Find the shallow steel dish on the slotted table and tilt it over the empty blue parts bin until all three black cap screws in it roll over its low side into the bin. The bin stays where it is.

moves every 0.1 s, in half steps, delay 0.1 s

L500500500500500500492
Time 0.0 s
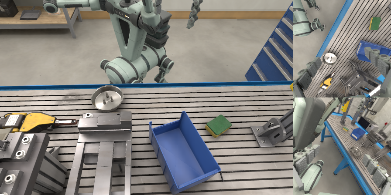C551 R416570489573540446447484417116e346624544 L523567388500600500574500433116e495546457

L493508497498508501500
L485520495496520505484
L473536491491534508500
L465550487488548510482
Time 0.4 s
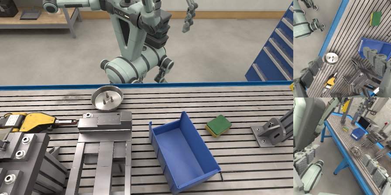C551 R416570489573540446447484417116e346624544 L521570387497600498567500425106e493545458

L460558486483554511500e492486543
L457558485480556510491e486492538
L460556486479556509500e468502521
L460556486478556507489e455510508
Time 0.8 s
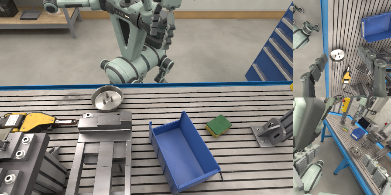C551 R416570489573540446447484417116e346624544 L512583384486598488531493405085e490543467

L462556486477556505500e460510509
L466554488474556505490e470508510
L468552487473556503500e479504511
L468552487472554501490e482504509
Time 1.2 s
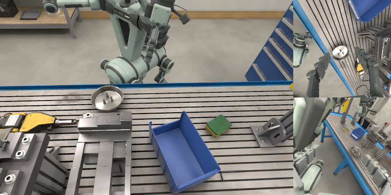C551 R416570489573540446447484417116e346624544 L504595381475595479489476404069e482545469

L469552489471552500500e493500512
L469550489469552501489e504494514
L470548491468552499500e503496508
L472550490466550496489e491504501
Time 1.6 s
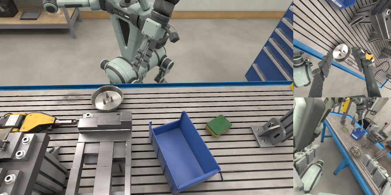C551 R416570489573540446447484417116e346624544 L497607378464588470454455424053e480545472

L475548490463550495500e494504499
L475546490463548495490e494504494
L477546491462546493500e499502491
L478546492460546490490e496504486
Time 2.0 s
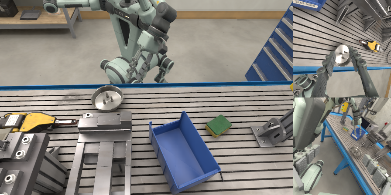C551 R416570489573540446447484417116e346624544 L491617376455581462429441460038e479546471

L478544492459546491500e499504484
L480544491457544489500e495510477
L483544492456542488500e504506476
L482542495455540489500e499510469
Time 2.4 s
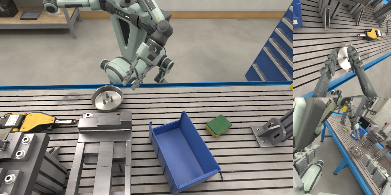C551 R416570489573540445447484417116e346624544 L487628374446571454419442506030e478547467

L485540495454538487500e494514466
L487540494454536484500e505512463
L488534496460532486500e514508467
L493524497467524490500
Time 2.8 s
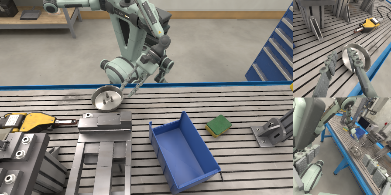C551 R416570489573540445447484417116e346624544 L483636372439560448421459546030e479549460

L496514498480514494500
L497506499
hold
hold
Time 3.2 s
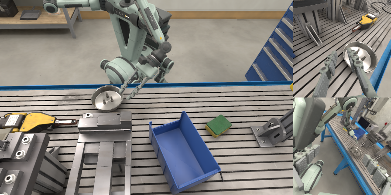C551 R416570489573540445447484417116e346624544 L482639372436555446424468557030e481550456

L500502500
L494510499
L488524496
L478538492
L474548489
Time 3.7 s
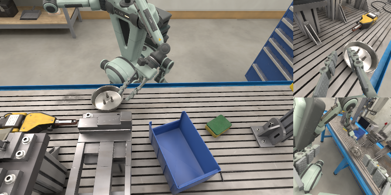C551 R416570489573540445447484417116e346624544 L481642372436556447424468557030e480551454

L474548489
L475544490
L478536492e492516481
L484528494
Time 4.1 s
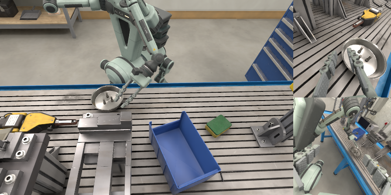C551 R416570489573540445447484417116e346624544 L475652369436556447424468557030e477557448

L488520496
L492512498
L497506499
hold
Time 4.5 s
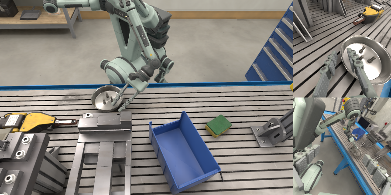C551 R416570489573540445447484417116e346624544 L472657368436556446424468557030e476559445

hold
L500500500500500500470
hold
hold
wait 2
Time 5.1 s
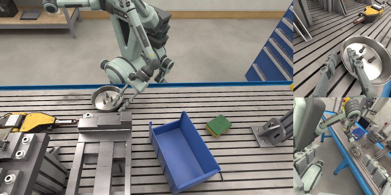C551 R416570489573540446447484417116e346624544 L472657368436556446424468557029e476559445

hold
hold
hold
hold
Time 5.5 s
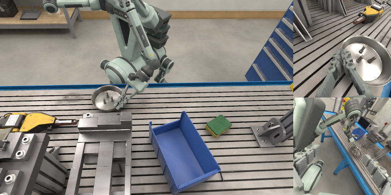C551 R416570489573540446447484417116e346624544 L472657368436556447424468557004e476559445

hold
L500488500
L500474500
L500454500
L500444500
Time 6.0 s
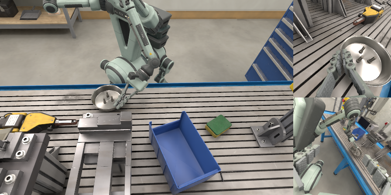C551 R416570488573540446447485417116e346624544 L472655368437556447424469557004e475558447

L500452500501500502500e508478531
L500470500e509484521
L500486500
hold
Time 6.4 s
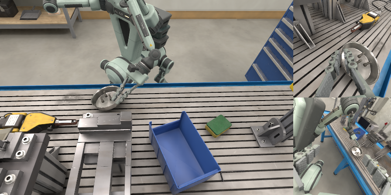C551 R416570489573540446447484417116e346624544 L472645368437556447424468557011e476554454

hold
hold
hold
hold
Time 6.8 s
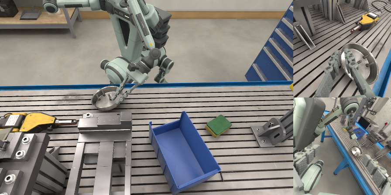C551 R416570489573540446447484417116e346624544 L472644368436556447424468557014e476554454

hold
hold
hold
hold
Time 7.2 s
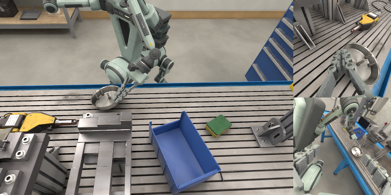C551 R416570489573540446447484417116e346624544 L472644368436556446424468557002e476554454

L498506501
L500514500
L500522500
L500528500
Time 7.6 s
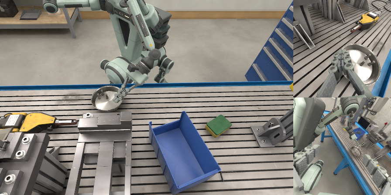C551 R416570489573540445447484417116e346624544 L472646368436556447424468557000e476554453

L500524500
L502516499
L500508500
hold
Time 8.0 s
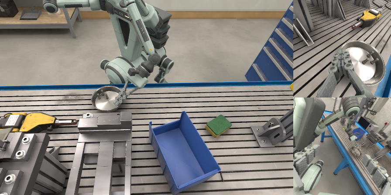C551 R416570489573540445447484417116e346624544 L472651368436555447424468557000e476556449

L502502499
hold
hold
L502500499500500500530
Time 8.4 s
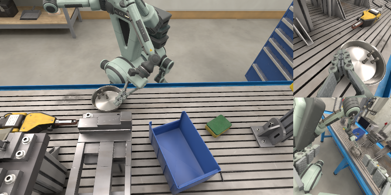C551 R416570489573540445447484417116e346624544 L472651368436555447424468557000e476556449

hold
hold
hold
hold
hold
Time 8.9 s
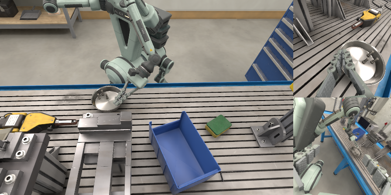C551 R416570489573540445447484417116e346624544 L472651368436555447425468557008e476556449

hold
hold
hold
hold
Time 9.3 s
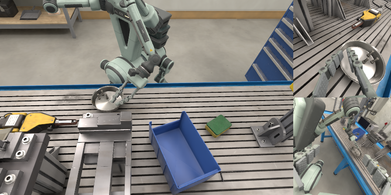C551 R416570489573540446447484417116e346624544 L472651368436555447425468557028e476556449

L511498495
L519498492499500498500
L509516496
L494532499e500512481
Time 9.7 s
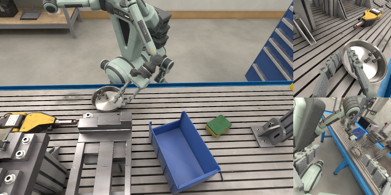C551 R416570489573540445447484417116e346624544 L475651367436556446424469557029e477557448

L488532500e499512484
L491520501e496508491
L497510502e497504495
L500504500
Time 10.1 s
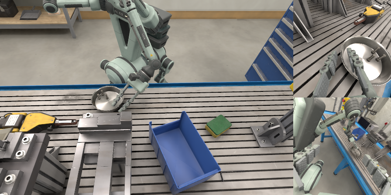C551 R416570489573540446447484417116e346624544 L473657367436556446424469557030e476559445

hold
L500500500500500500470
hold
hold
hold
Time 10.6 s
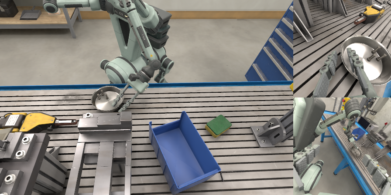C551 R416570489573540446447484417116e346624544 L473657367436556446424469557030e476559444

hold
hold
hold
hold
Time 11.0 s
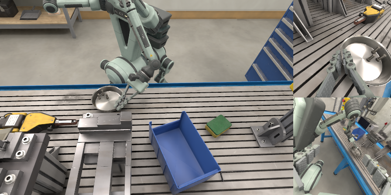C551 R416570489573540445447484417116e346624544 L473657367436556446424469557005e476559444

hold
hold
L502488499
L502474499
L498456501501500502500
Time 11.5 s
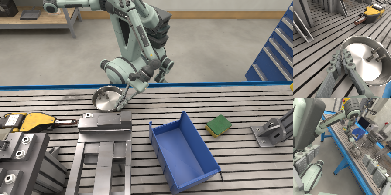C551 R416570488573540446447485417116e346624544 L473656367437556446424469557005e476559445

L498444501
L500450500e506478532
L500466500e509484521
L500484500e505492508
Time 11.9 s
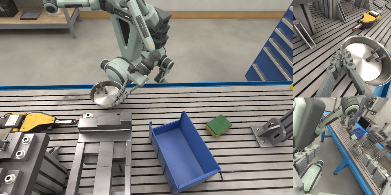C551 R416570489573540446447484417116e346624544 L473646367437556446424469557005e476555452

Le504496502
hold
hold
L513476506
L530452509501498502500
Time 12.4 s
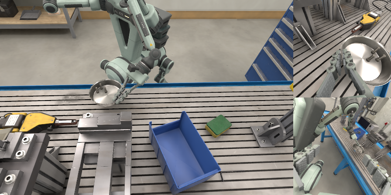C551 R416570489573540446447485417116e346624544 L473645367437556446424469557005e476554453

L553440501501494502500
L574442490501492502500
L588450478501490502500e547482496
L593460471499486503500e547488488
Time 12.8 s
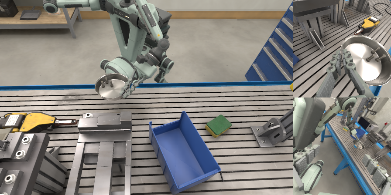C551 R416570489574540446447485417116e346624544 L484633367439556445422469554005e481550458

L597466466499482503500e541494483
L596472461501480502500e537498481
L595474460500478500500e535500477
L594478458498476501500e532504477
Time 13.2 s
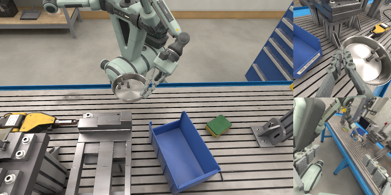C551 R416570489573540445447484417116e346624544 L505626360445556438416468545005e491548454

L595480455499476503500e532508472
L594484451501476502500e533510469
L592486447500476500500e532512468
L588486445498476501500e532516465
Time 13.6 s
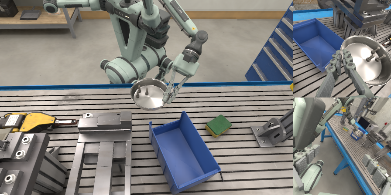C551 R416570489573540445447484417116e346624544 L526622350457556429410468530005e498550447

L586488442498478501500e534522461
L585488436498480501500e534526457
L579486430498482497500e533532455
L571484426498486489500e528536455
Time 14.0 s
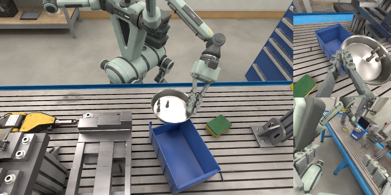C551 R416570489573540445447484417116e346624544 L545619337469556423406468515005e506555438

L556474428497492481500
L540466433496496472500
L523464447493500467500
L509466463493502464500
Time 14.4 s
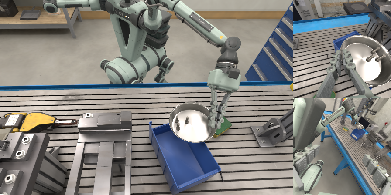C551 R416570489573540445447484417116e346624544 L558615321483559421402483509005e510563429

L499470477493504464500
L492474484494504466500
L489478490494504466500
L485480495496504464500
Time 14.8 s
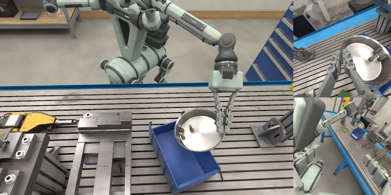C551 R416570489573540445447484417116e346624544 L559609315497558419401511511005e503566427

L481480500496504464500
L478480500495504467500
L477484501495504467500
L475488502494506466500
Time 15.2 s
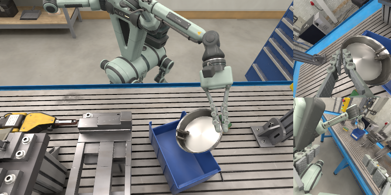C551 R416570489573541446447485417116e346624544 L556605314511554417409539513005e492567428

L473490503494506466500
L472490504494504466500
L470492505494504466500e450508518
L467492505493504467500e450512518
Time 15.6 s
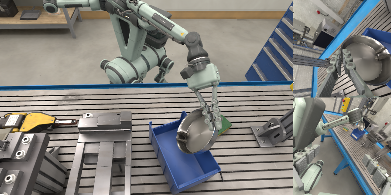C551 R416570489573541446447484417116e346624544 L550603315522546414423563514005e480569431

L466492506493504467500e445522514
L462492508493504464500e438534511
L460494509493504464500e434550509
L460496509493504464500e432566506
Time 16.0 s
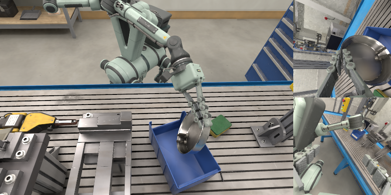C551 R416570488573541446447485417116e346624544 L542601316530534411444582512005e468574434

L458498508492504465500e433578503
L457498511492504465500e433592503
L458502513492504465500e438616500
L459504510490504466500e447636499
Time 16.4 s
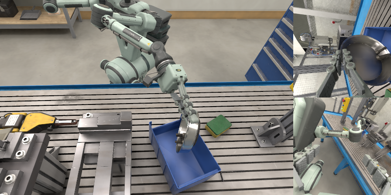C551 R416570489573541446447485417116e346624544 L533601318535520408468594508005e453591435

L465504508492504472500e466630496
L474502507494502480500e483602496
L486500504497502488500e493552500
Le497516502
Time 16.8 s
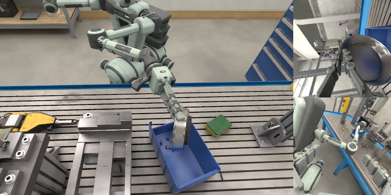C551 R416570488573541446447485417116e346624544 L525602320535508407488599504005e444617435

L503498501499500498500
hold
L500498500
hold
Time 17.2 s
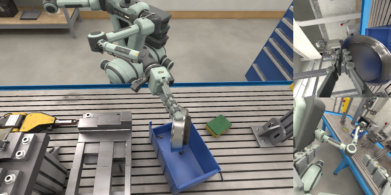C551 R416570489573540446447485417116e346624544 L525602320535506406491600503005e444619435

L500498500499500498500
hold
L501498502
L509496499502498506500
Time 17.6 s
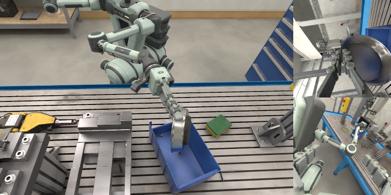C551 R416570489573540446447485417116e346624544 L525602320535506406491600503005e444620435

L523494495505498518500e512464490
L541492490508496531500e529434479
L556492487511494543500
L561494487511494550500
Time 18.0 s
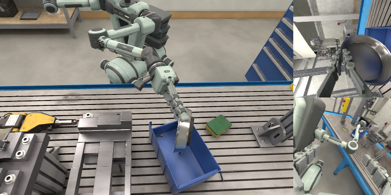C551 R416570489573540446447484417116e346624544 L530602318535514407477597506005e448611432

L559498488510496553500
L557502489511494550500
L554504491511494550500
L549506495509494551500
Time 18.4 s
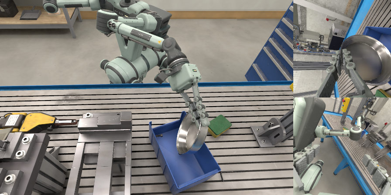C551 R416570489573540445447484417116e346624545 L543602315530535411442580512005e463589427

L546508497508494552500e584448486
L539508498508494552500
L536512500508494552500
L530518502506494553500
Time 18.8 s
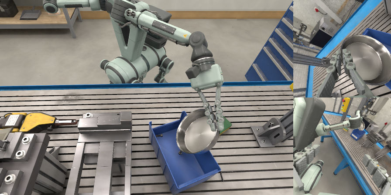C551 R416570489573540445447484417116e346624544 L553604314516551416414550514005e481577424

L527522504506494553500
L516524511505494552500
L509528521505494552500
L494534539506494553500
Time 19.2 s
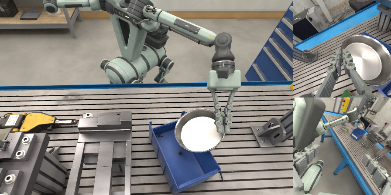C551 R416570489573540446447484417116e346624544 L559609315497558419401511512005e497573422

L476540558505496552500
L453536575504502540500
L431526585505510526500
L417514585503516512500e461460547
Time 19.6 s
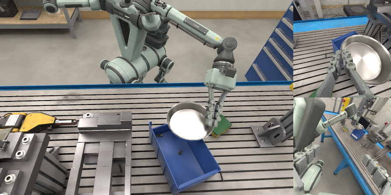C551 R416570488573541446447485417116e346624544 L554618327478556420404475509005e501566426

L408510579503520505500e455464548
L402510573503524501500e453474545
L398510566503526501500e453480542
L392512561501528502500
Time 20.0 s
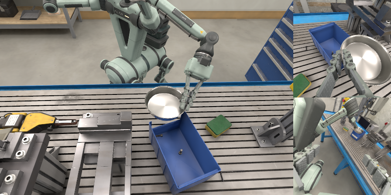C551 R416570489573541446447485417116e346624544 L535621345464555425407469521005e491559437

L391514556500530500500
L392520553500528500500
L391524549503526501500e456498535
L389526546503524501500e455502534
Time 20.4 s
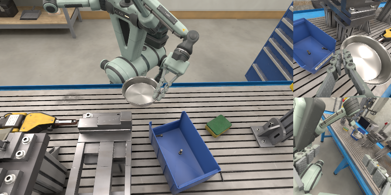C551 R416570489573541446447485417116e346624544 L508625359449555435414469541005e477557448

L388530541500522500500e454508532
L391542535500520500500
L397552529501516502500
L416570514501512502500
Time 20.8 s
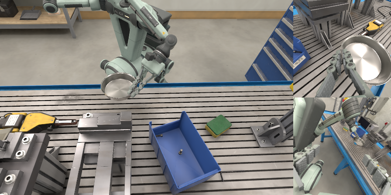C551 R416570489573541446447484417116e346624544 L487632366440556442421469553005e468559453

L441588500e474538471
L466588496e488536460
L490570499502502499500e498530461
L501546502
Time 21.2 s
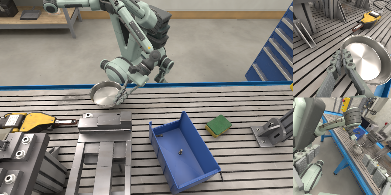C551 R416570488573541446447485417116e346624544 L473649367437555445424469557005e461566449

L503528501
L500516500501500502500
L500504500
hold
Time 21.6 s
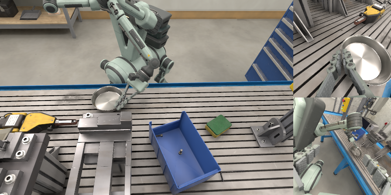C551 R416570489573540445447484417116e346624544 L473657367437556446424469557005e461570445

hold
L500500500500500500524
hold
hold
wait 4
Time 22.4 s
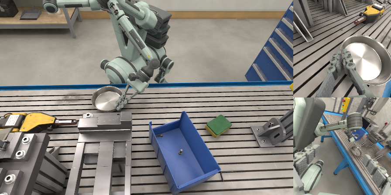C551 R416570489573540446447484417116e346624544 L473657367437556447424469557005e461570445

hold
hold
hold
L503496501
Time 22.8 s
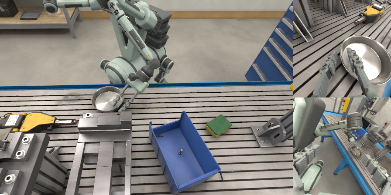C551 R416570489573540446447484417116e346624544 L473657367437556446424469557030e461570445

L509486503
L517470508
L525448513
L533432514500500500540
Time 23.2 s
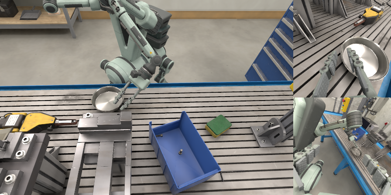C551 R416570489573540446447484417116e346624544 L475652369437556446424469557030e462568446

L534424516e523460535
L531422515e522460538
L527424516e516466540
L523430514
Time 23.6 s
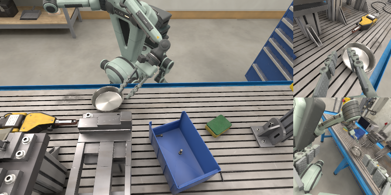C551 R416570489574540446447484417116e346624544 L483635372437556446424469557033e466560454

L515446509
L509466506
L504484502
hold
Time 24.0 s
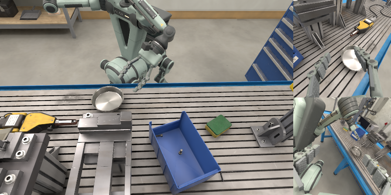C551 R416570489574540446447485417116e346624544 L486625374437556446424469557070e467555460

hold
hold
hold
hold
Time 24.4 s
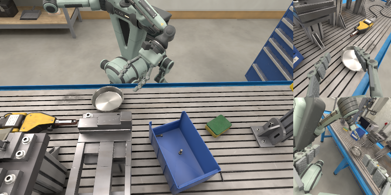C551 R416570489573540446447484417116e346624544 L486624374437556446424469557070e468555460

hold
hold
hold
hold
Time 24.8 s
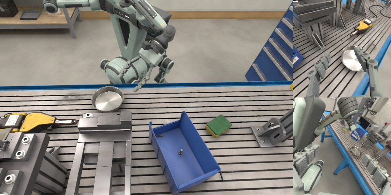C551 R416570489573540446447484417116e346624544 L486625374437556446424469557070e468555460

done
